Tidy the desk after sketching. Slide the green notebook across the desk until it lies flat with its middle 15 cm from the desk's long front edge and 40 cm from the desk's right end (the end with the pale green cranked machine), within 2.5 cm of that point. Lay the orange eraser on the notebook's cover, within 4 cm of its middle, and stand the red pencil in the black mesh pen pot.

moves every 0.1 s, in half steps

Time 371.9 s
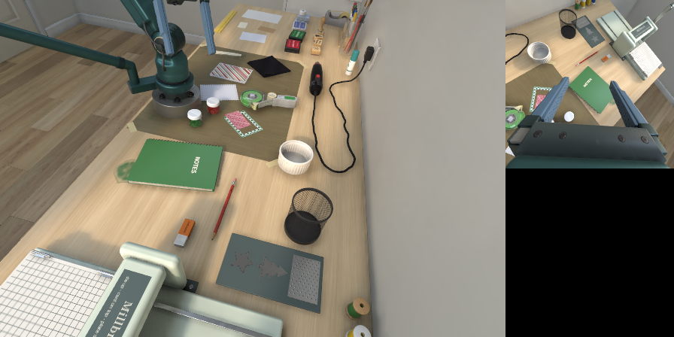C549 R476565382523577440417484447080

hold
R503510500503508497500
R508528501509522495500
R517554502513540494500
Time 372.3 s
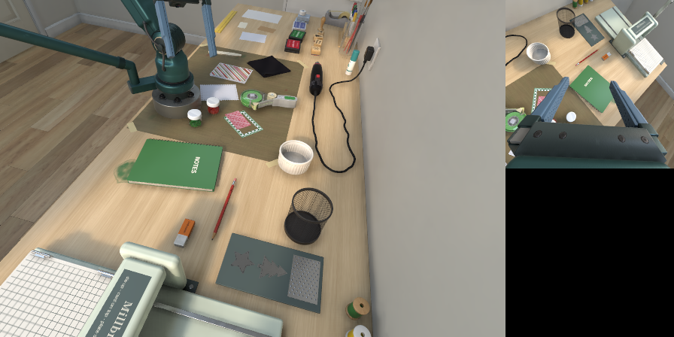C549 R477567382522577441415485450080

R525580502516556494500
R529600504513568500500
R534612506509574505500
R532614507502574512500
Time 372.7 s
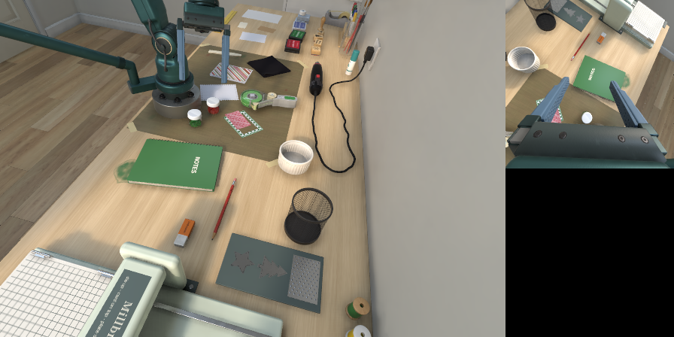C549 R482583383499582443402488485080

R531612506495570512500
R528610505487566513500
R524612504479564509500
R523614502473564505500
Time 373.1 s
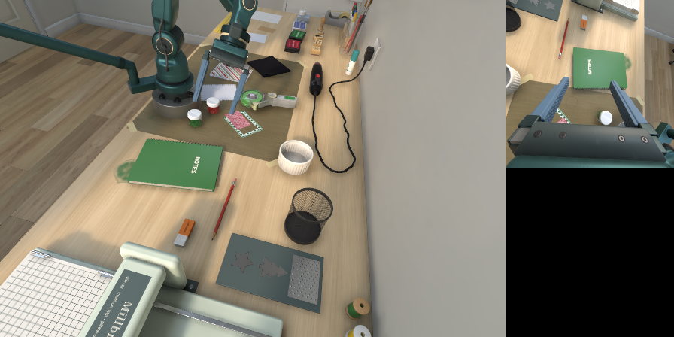C549 R486599383474578443404481518080

R516618500466566497500
R512618498461566488500
R505604496463558484500
R499580496469544484500
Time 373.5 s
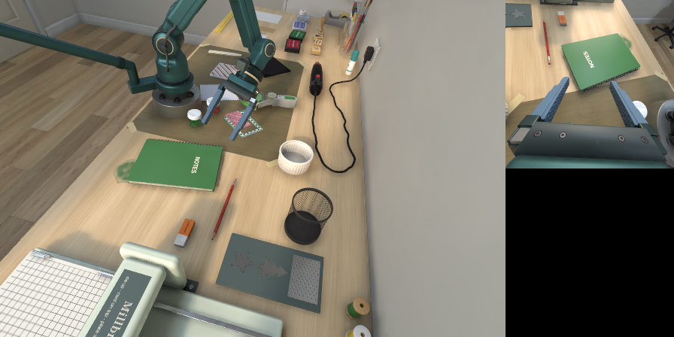C549 R488617383455567442416490554080

R497550497480528488500
R499526498
R502510499496506495500
hold
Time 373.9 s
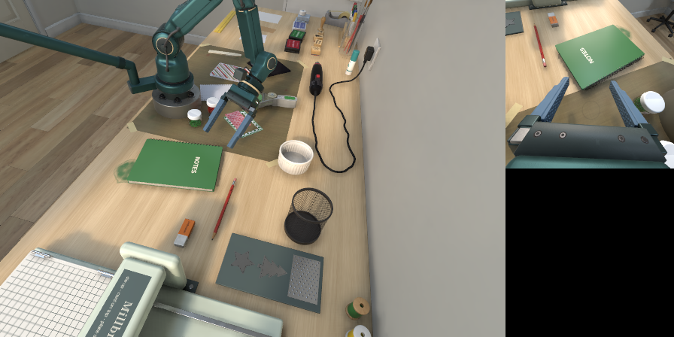C549 R488623383451564441423500564080

R500500500
hold
R500502500
R499512498
R498524494
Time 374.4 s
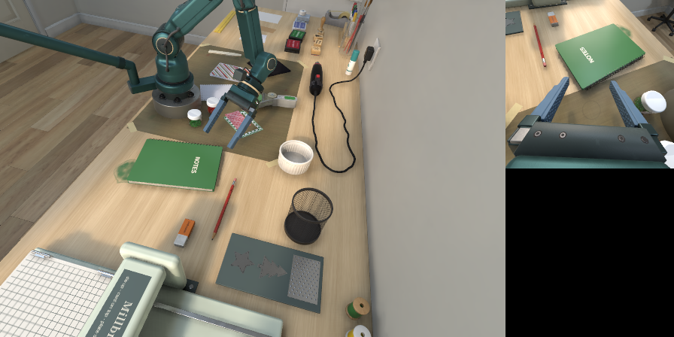C549 R488624383451565441423500564080

R490532482
R481534471
R473524465
R468514464
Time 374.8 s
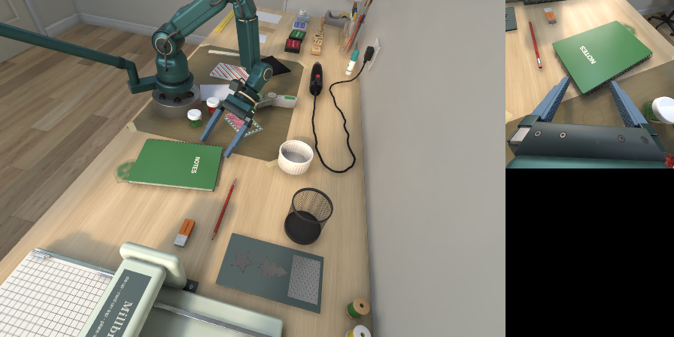C549 R485629378451564442424500564080

R461504460
R454502455
R445500444
R439500439
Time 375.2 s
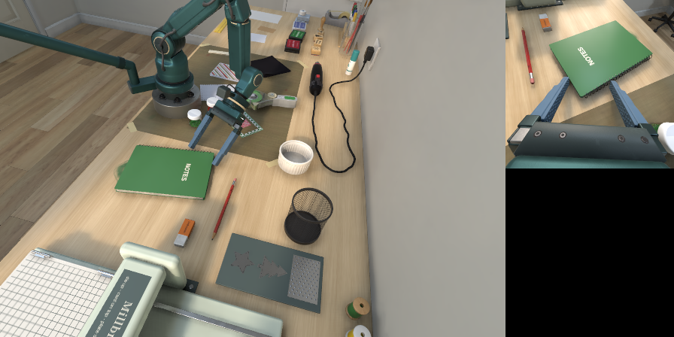C549 R477629371451565442424500564080

R433500436
R433500436
R437500440
R446500448
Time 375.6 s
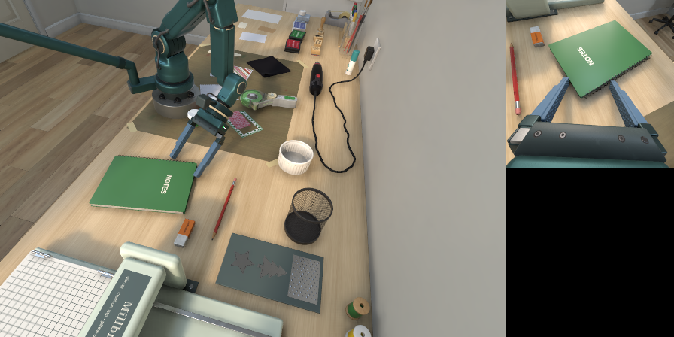C549 R467629361451565442423500564080

R460500461
R473500473
R484500484
hold
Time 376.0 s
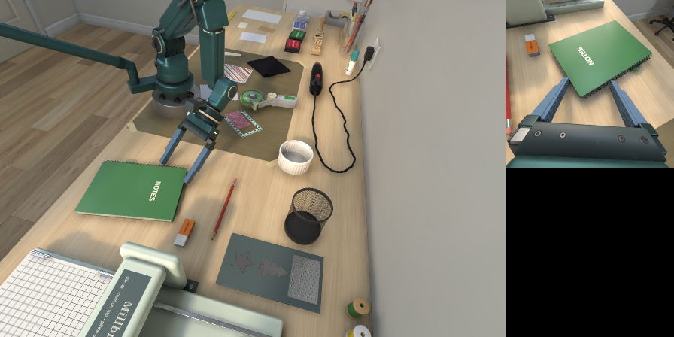C549 R463629356451565442423500564080

hold
hold
R507482499500498500500
R517464496498494501460
R532446470497484503460
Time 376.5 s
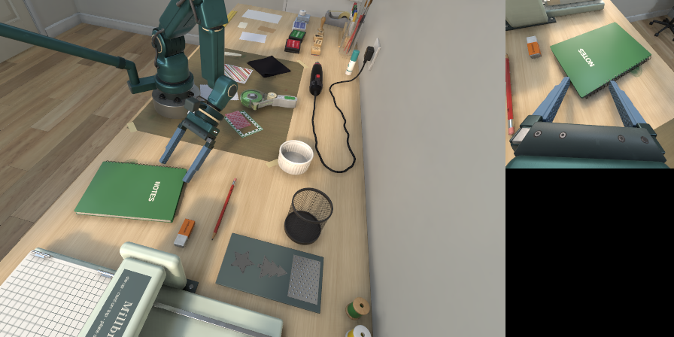C549 R463627356452565441423500564062

R544440440493474504476
R551450408491468505500
R550464388491466505500
R547482375491466505500
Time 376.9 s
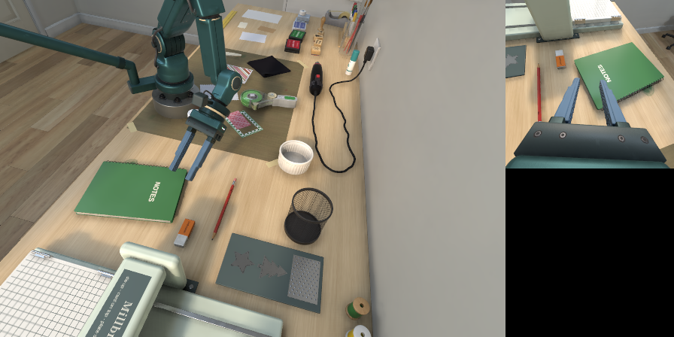C549 R471619344460561432414501552038

R541496372491464505500
R534510378491464505500
R527520392491464505500
R517524421493470504500
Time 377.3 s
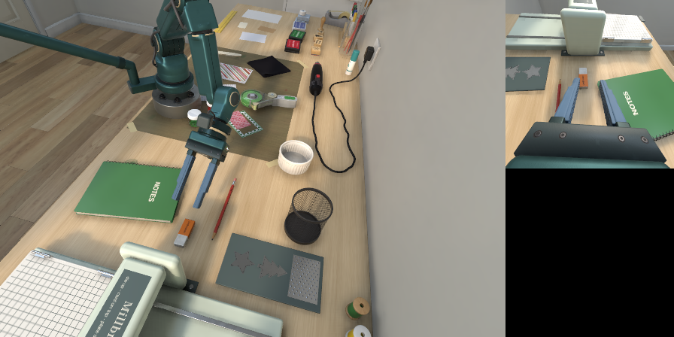C549 R477619325471557423406500535038

R511524451493476501500
R506516476
R504510492499492498500
hold
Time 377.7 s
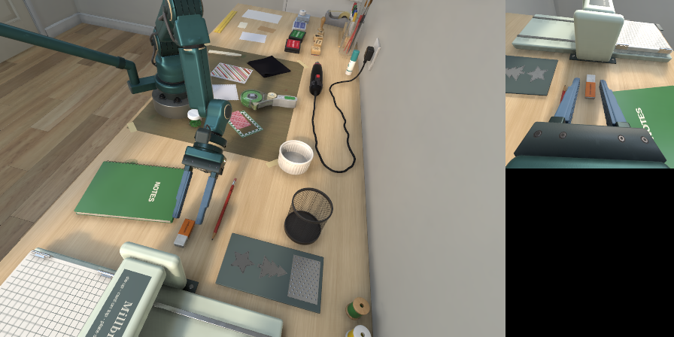C549 R478622319479555419403500525038

R500502500
hold
hold
R495512491
R492526484
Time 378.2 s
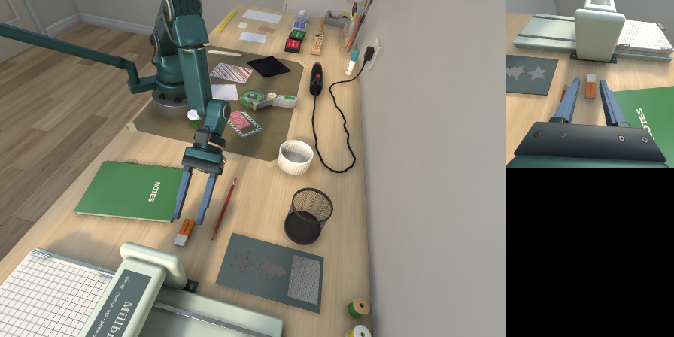C549 R478623318480555419403500524038

R491536479
R493538485
R495528491
R497518497
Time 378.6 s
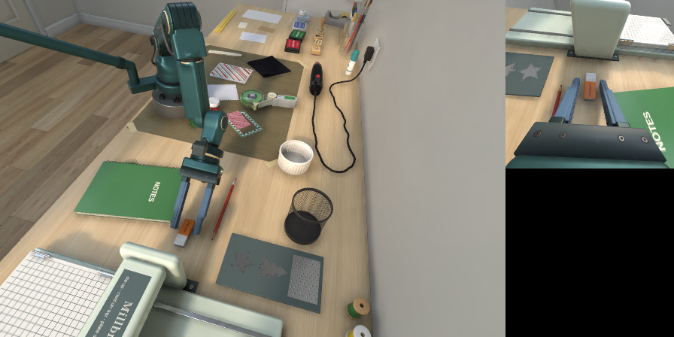C549 R477628316480555419403500524038

R499510498
hold
hold
hold
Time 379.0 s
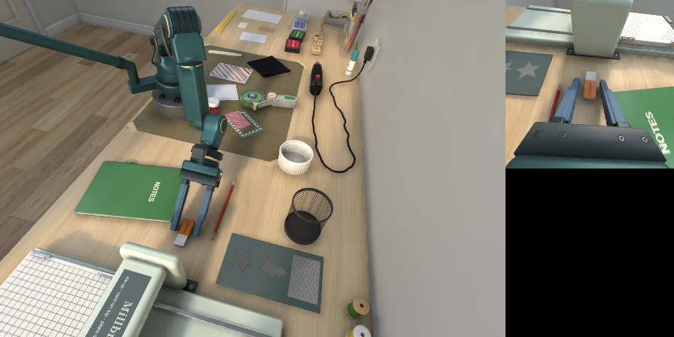C549 R476630316480555419403500524038

R500500500500500500474
hold
hold
hold
R500496500
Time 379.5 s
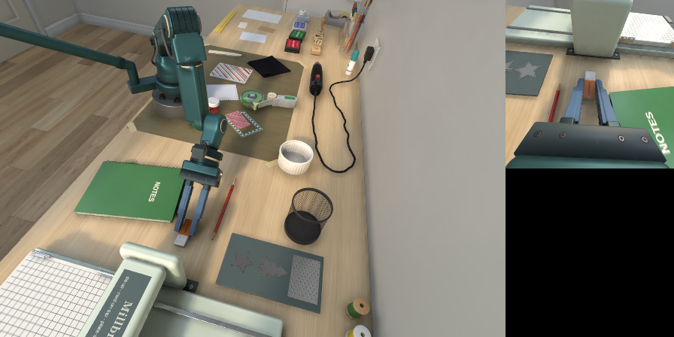C549 R476630316480555419403500524021

R498484501
R495468504
R491456508
R488454510
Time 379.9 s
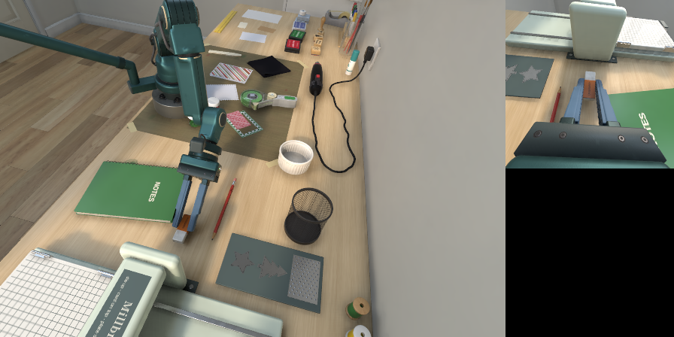C549 R476625316480555419403500524021

R489466509
hold
hold
hold
hold
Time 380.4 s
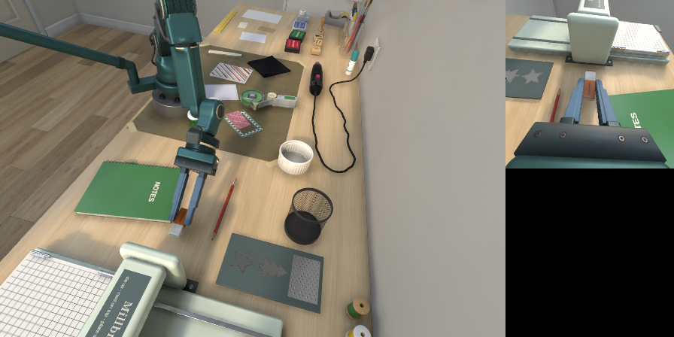C549 R475622317480555419403500524021

R491494508500508500500
R479490518500518500500
R454484538500532500500
R431484558500544500500
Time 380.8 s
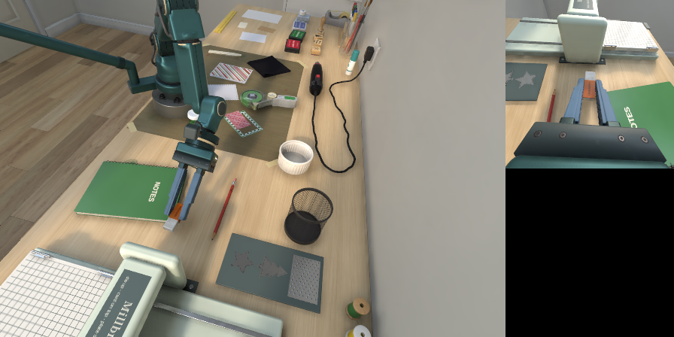C549 R470620320472555422406500534021

R408488574500550500500
R396494584501554502500
R393506587501554502500
R397516586500554503500
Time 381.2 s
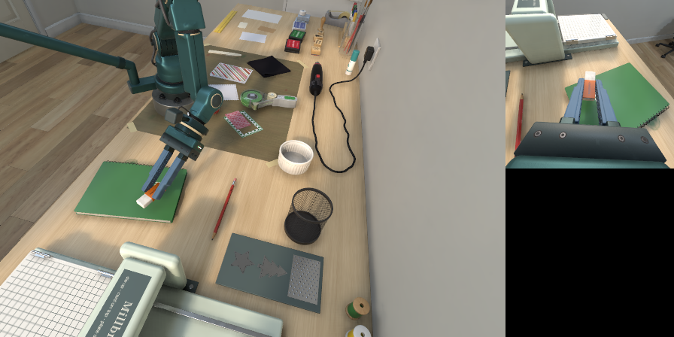C549 R455619333451556433419500559021

R414532572498544501500
R432540556498530501500
R457538536500516500500
R477528519
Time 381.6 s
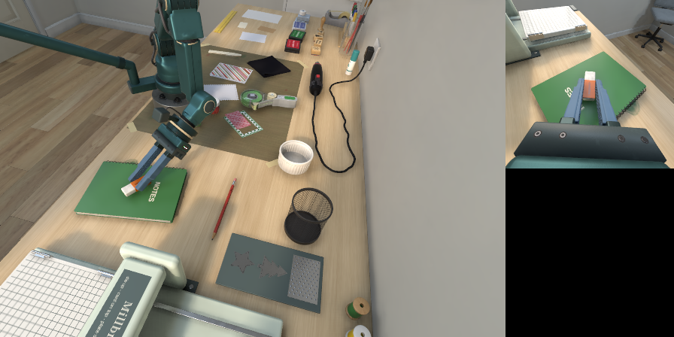C549 R444625342440555441430500571021

R491516508
R497508503500502500521
R500504500
R500502500500500500500
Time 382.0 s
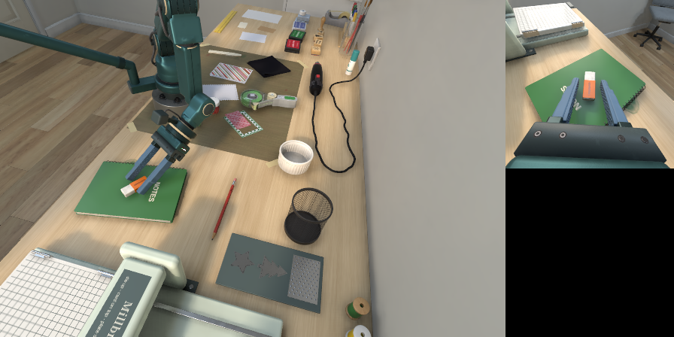C549 R444626342440555442431500572042

hold
R500500500
hold
hold
R510482502500498500500
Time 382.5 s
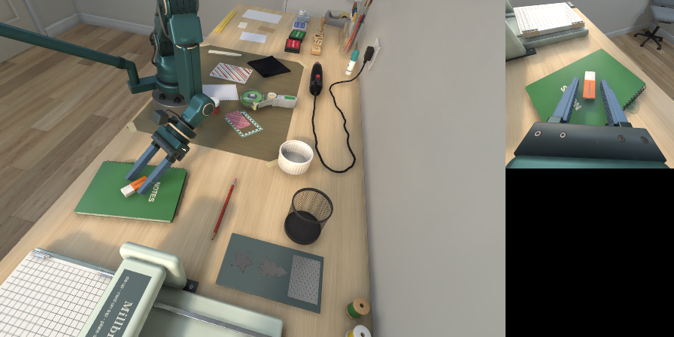C549 R444626342440555442430500572042

R526464507502494499488
R560450510502484499500
R592448514503474500500
R621460514503468500500
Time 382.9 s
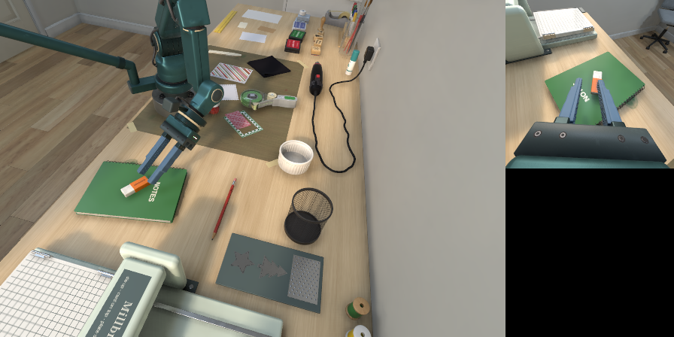C549 R453619344446556437424500565030

R636474517503466500500
R642490514503466497500
R644502513503468497500
R644512513503466497500
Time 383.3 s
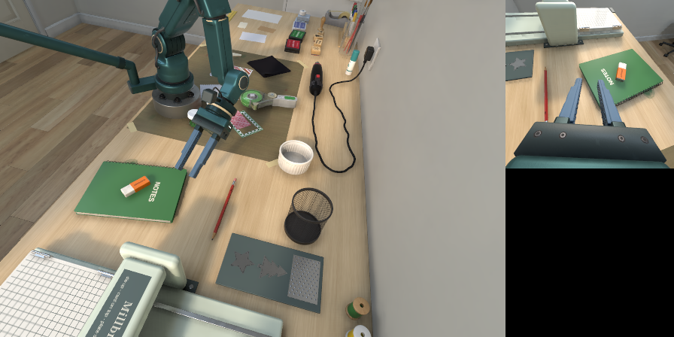C549 R476617346458557429414500550030

R642520511503466497500
R631528508503462497500
R615534503503462497500
R581532500502466499500
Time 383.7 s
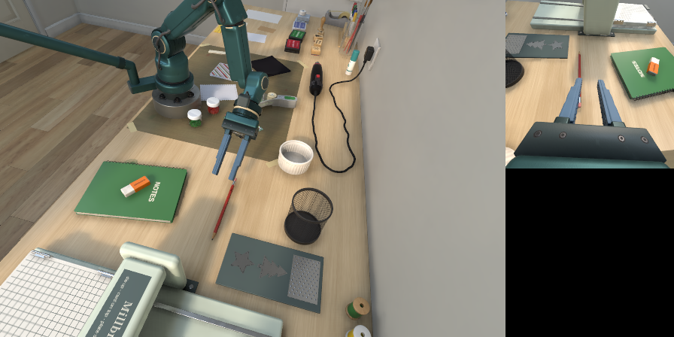C549 R496621347473558423405500533030

R548526499502474499500
R522516498502484499500
hold
R502504499
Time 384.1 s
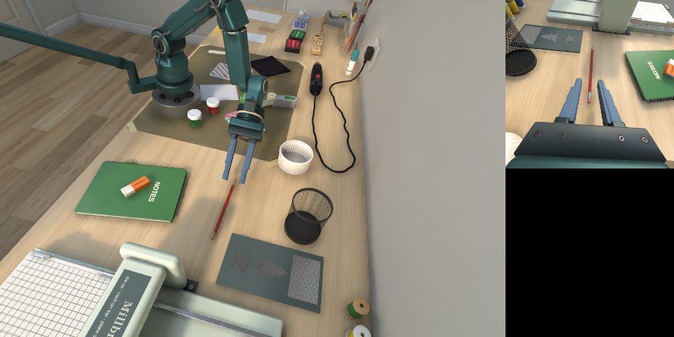C549 R500624347481559421403500524030

hold
hold
R496510493
R496520485
R494530484
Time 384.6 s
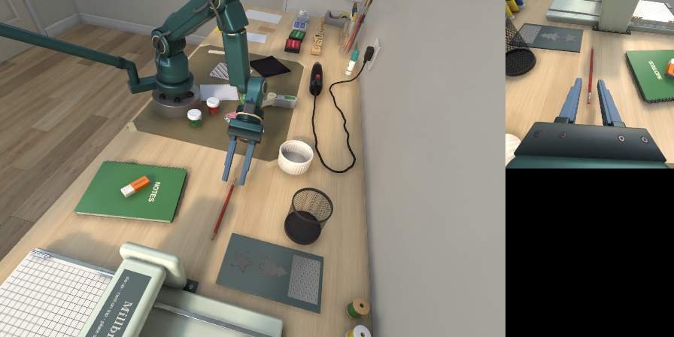C549 R500625347481559422403500524030

R494532487
R496526493
R499518496
hold
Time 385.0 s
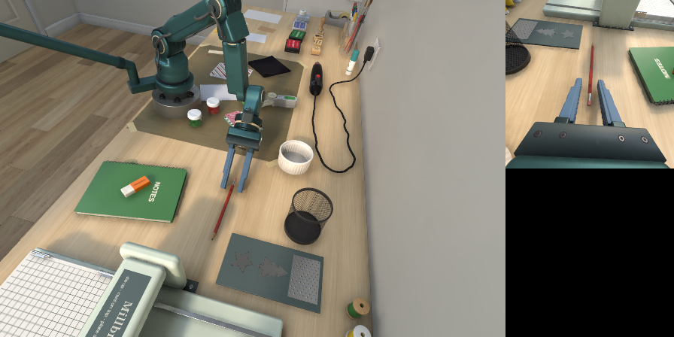C549 R499629345481559421403500524030

hold
hold
R500500500500500500470
hold
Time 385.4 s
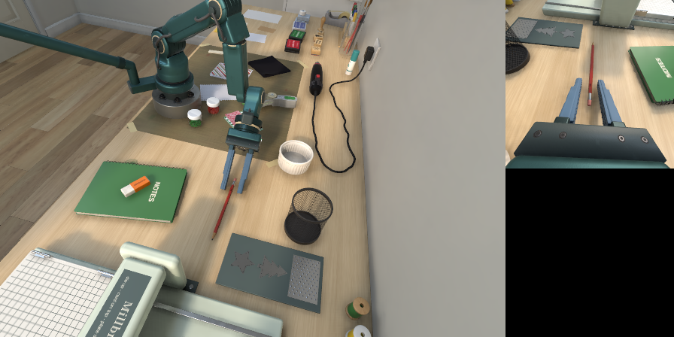C549 R499630345481559422403500524021

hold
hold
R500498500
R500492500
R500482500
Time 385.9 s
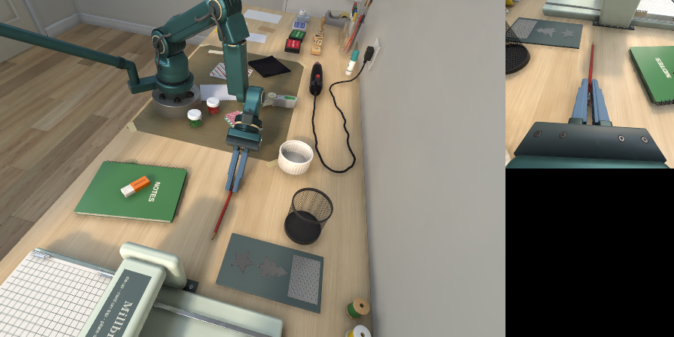C549 R499630345481559422403500524006

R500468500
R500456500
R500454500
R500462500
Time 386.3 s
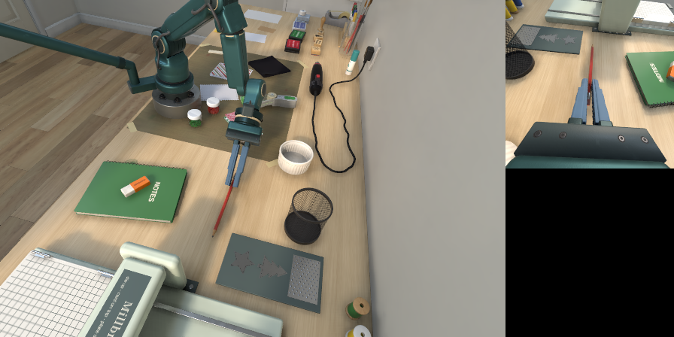C549 R499625345481559422403500524007

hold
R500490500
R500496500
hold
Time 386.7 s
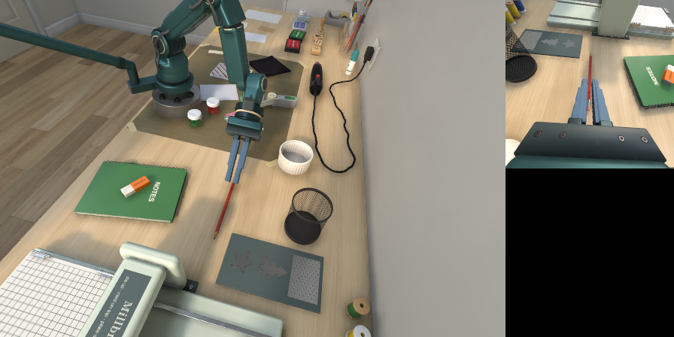C549 R499621345481559422403500524007

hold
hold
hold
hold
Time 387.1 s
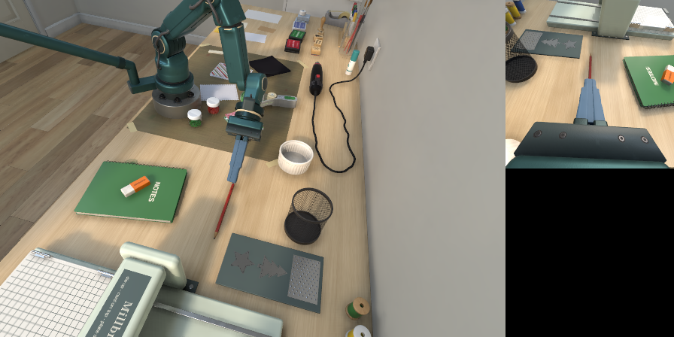C549 R499621345481559422403500524000

R498506501500498500530
R500512503
R500524503
R500534503500498500500
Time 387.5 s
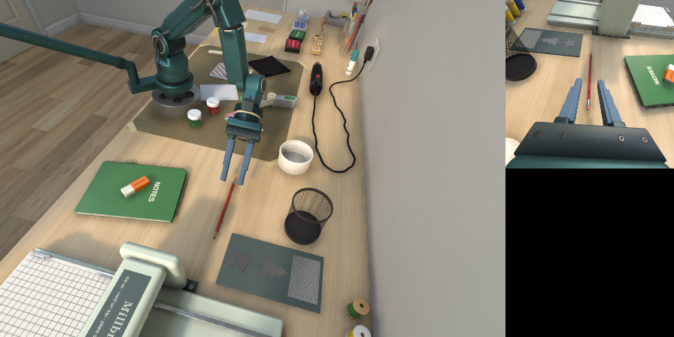C549 R499623345481559421403500523030

R500540503
R500540503
R501532502
R500522500
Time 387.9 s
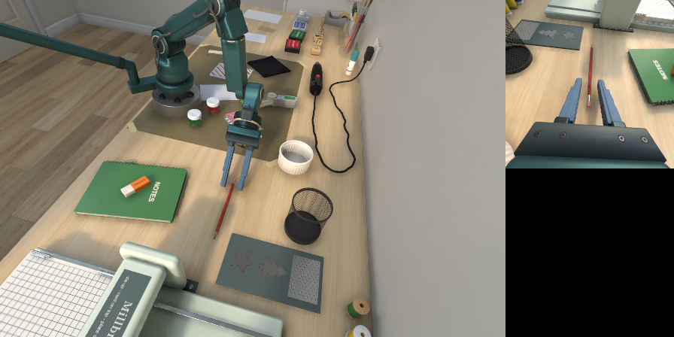C549 R499629345482559421403500522030

hold
hold
hold
hold
R500500500500500500470
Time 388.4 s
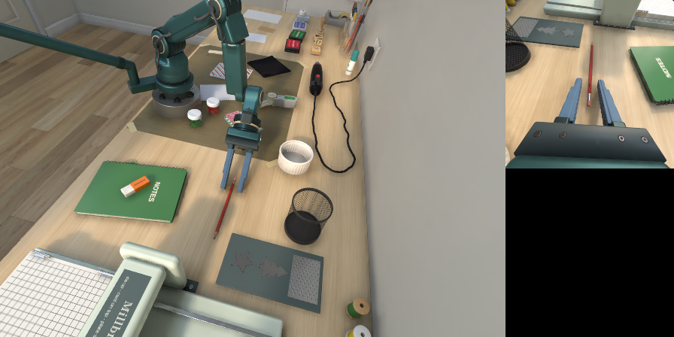C549 R499630345482559421403500522030

hold
hold
hold
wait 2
R500496500
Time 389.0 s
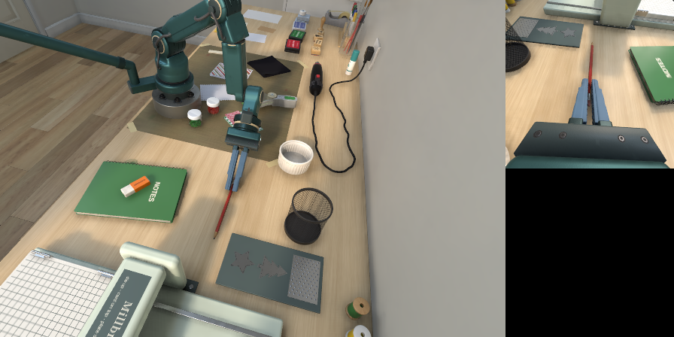C549 R499630345482559421403500522006

R500488500
R500474500
R500460500
R500454500
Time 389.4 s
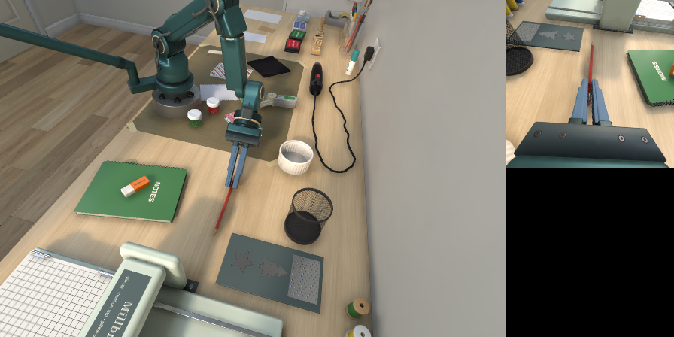C549 R499627345482559421403500522006

R500458500
R500470500
hold
hold
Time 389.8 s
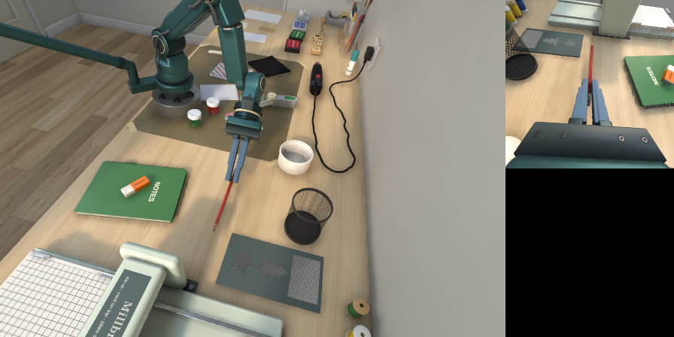C549 R499621345482559421403500522006

R500498500
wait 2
R502480499505506488500
R503458497511514475500
R507428496517526457500
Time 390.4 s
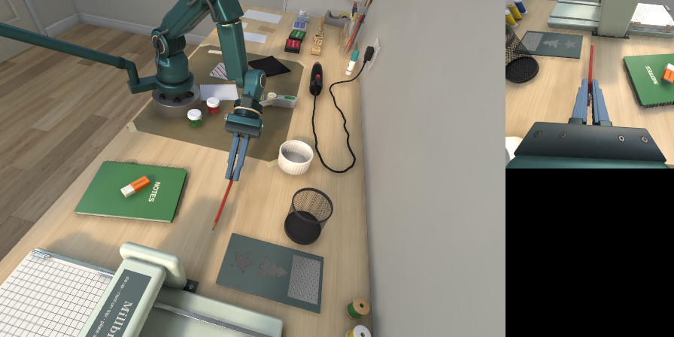C549 R499619345483561423403504525006

R516410494522534445500
R526402491524536438500
R535400489524536435500
R542404485525538433500
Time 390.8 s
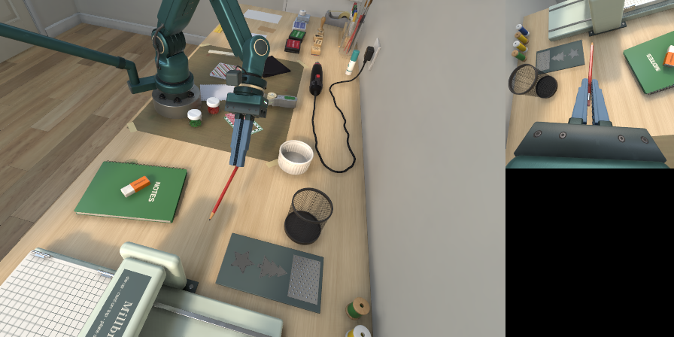C549 R502604344491575434415528544006

R550404485526538431500
R557410484528540430500
R564412483528538430500
R567418480528540430500
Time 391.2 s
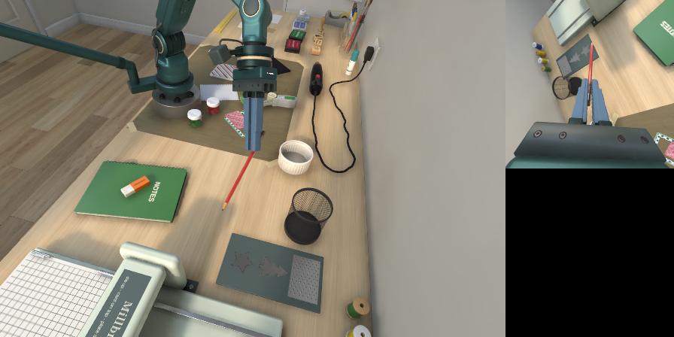C549 R510589341508584446442548566006

R569424479528540430500
R567430478528540427500
R567438478528540427500
R563446479526540429500
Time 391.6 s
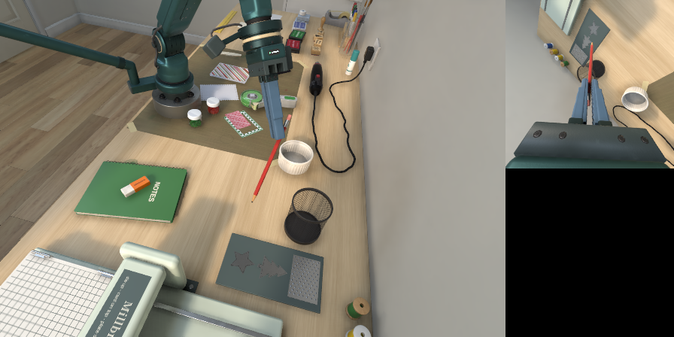C549 R520579338527585454474552581006

R559456480526540429500
R551466480526540429500
R546476483526540429500
R537488488528540430500
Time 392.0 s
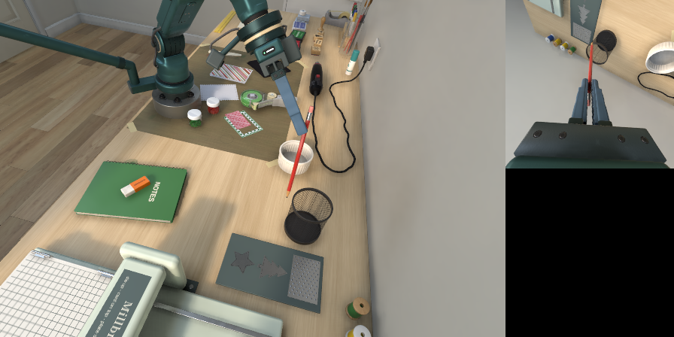C549 R529572335549577458512542590006

R526498491526538434500
R515506493522532445500
R506508495516524460500
R502508496509514477500
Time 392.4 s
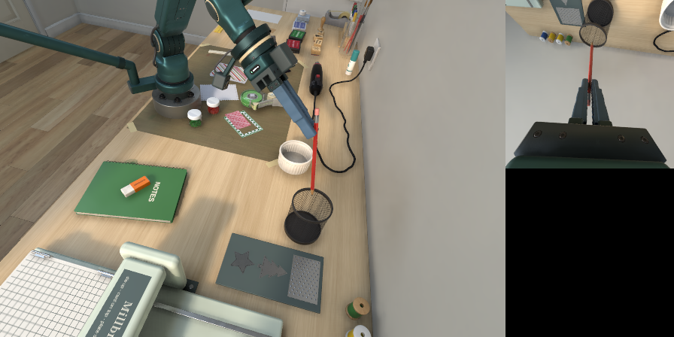C549 R533572333566561456543518589006

hold
R500502500
hold
hold
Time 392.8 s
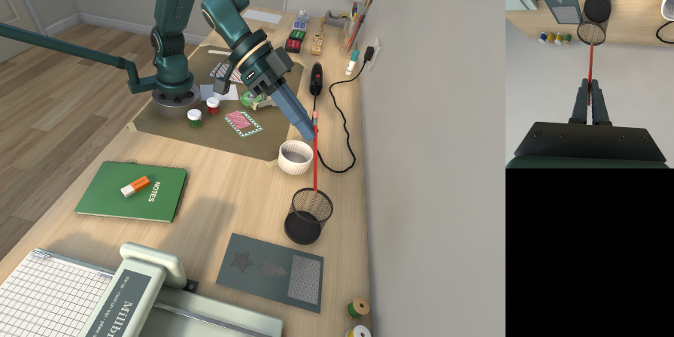C549 R533573333567559455546514588006

hold
R503514500
R505530496
R508558494
R509578489
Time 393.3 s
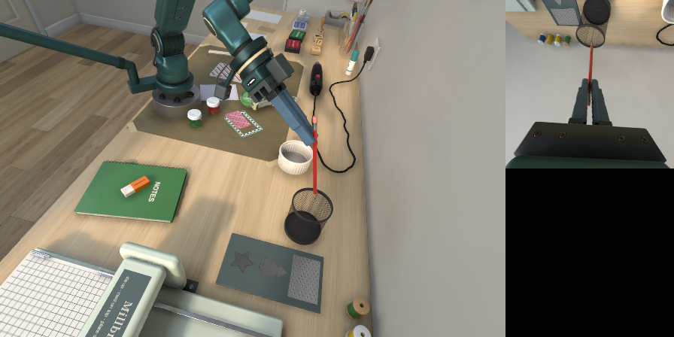C549 R534576333568559455546514588006

R510592487
R510594487
R508590485
R508578488
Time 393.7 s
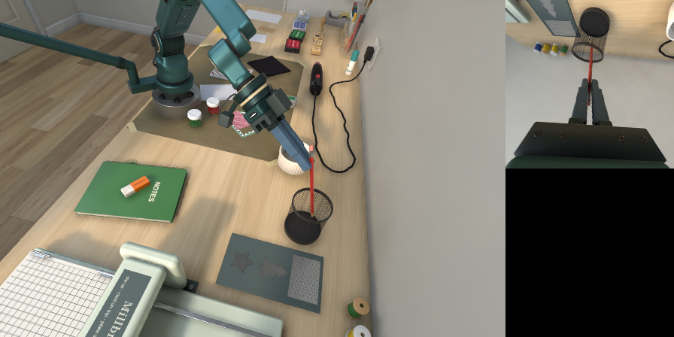C549 R536591331568559456546514588006

R505562491
R505544493
R502528496
R503518497
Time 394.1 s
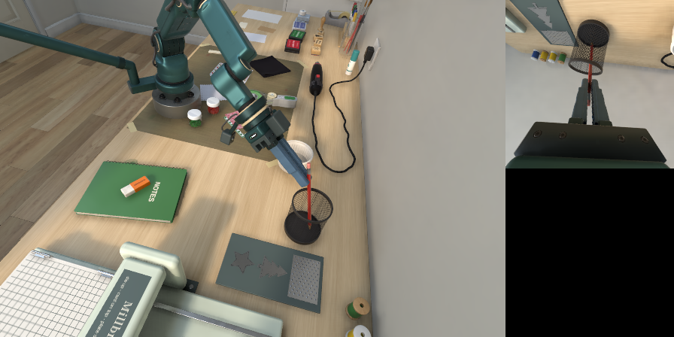C549 R537599329567559455546514588006

hold
R500504500500500500540
hold
R500500500
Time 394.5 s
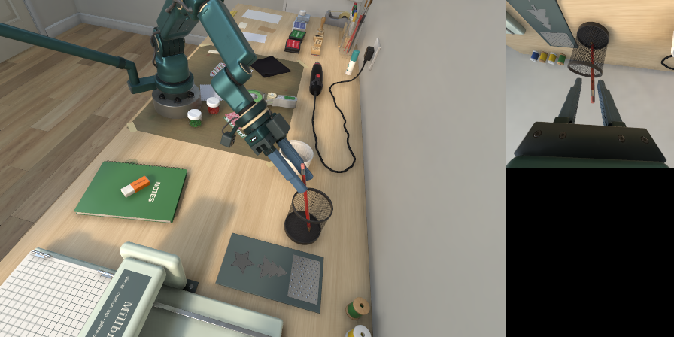C549 R537601329567559455546514588045

hold
hold
hold
hold
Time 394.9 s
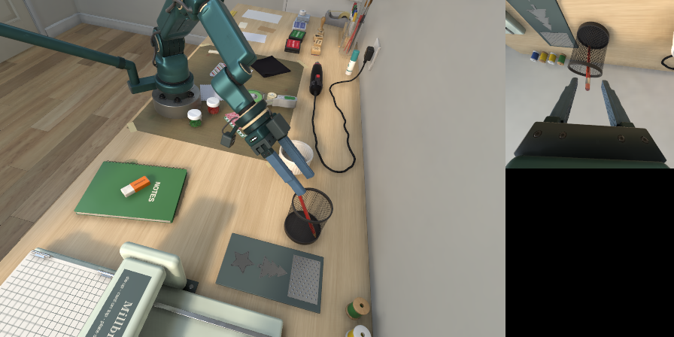C549 R537601329567559455546514588046

R489486509
R477470516500500500534
R459444526
R447422534
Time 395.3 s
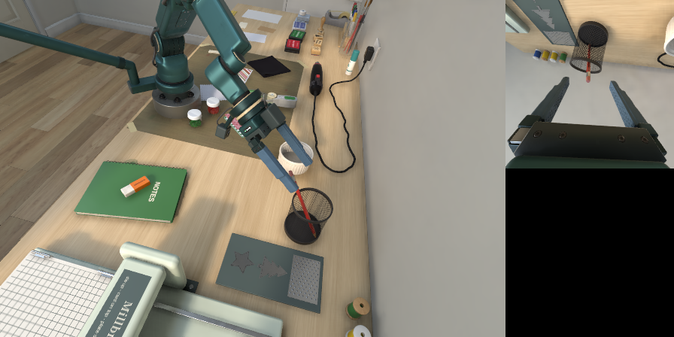C549 R533595332567559455546514588080

R444410536
R450408534
R462422526
R474442516
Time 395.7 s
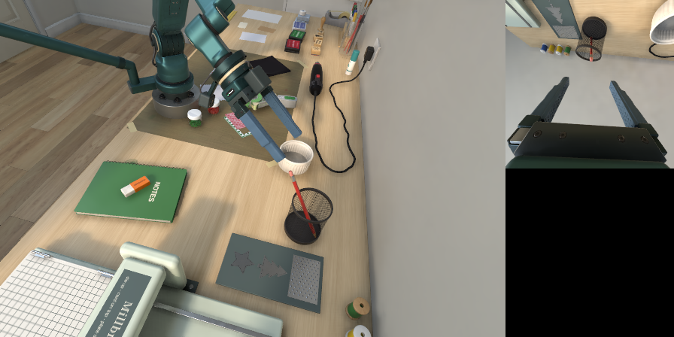C549 R525581337568559455546514588080

R486466509
hold
R498494501
hold
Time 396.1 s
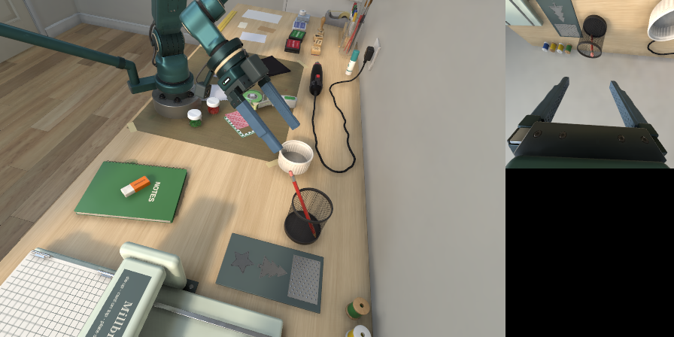C549 R524578337567559455546514588080

hold
hold
hold
hold
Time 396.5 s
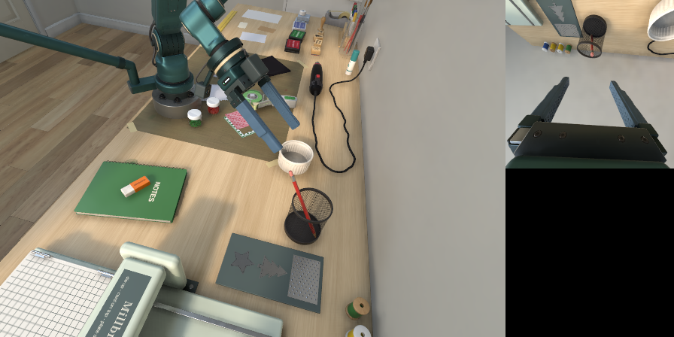C549 R524578337567559455546514588080

hold
hold
hold
hold
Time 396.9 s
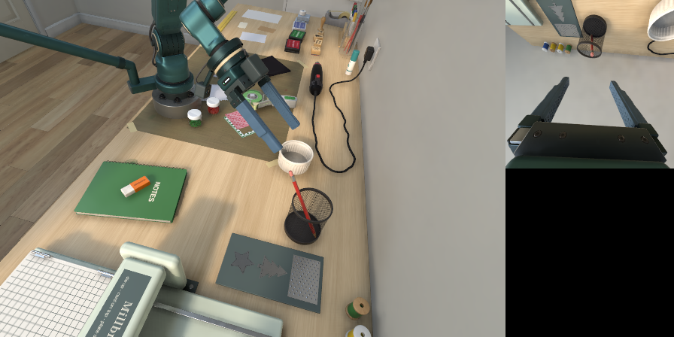C549 R524578337567559455546514588080

done
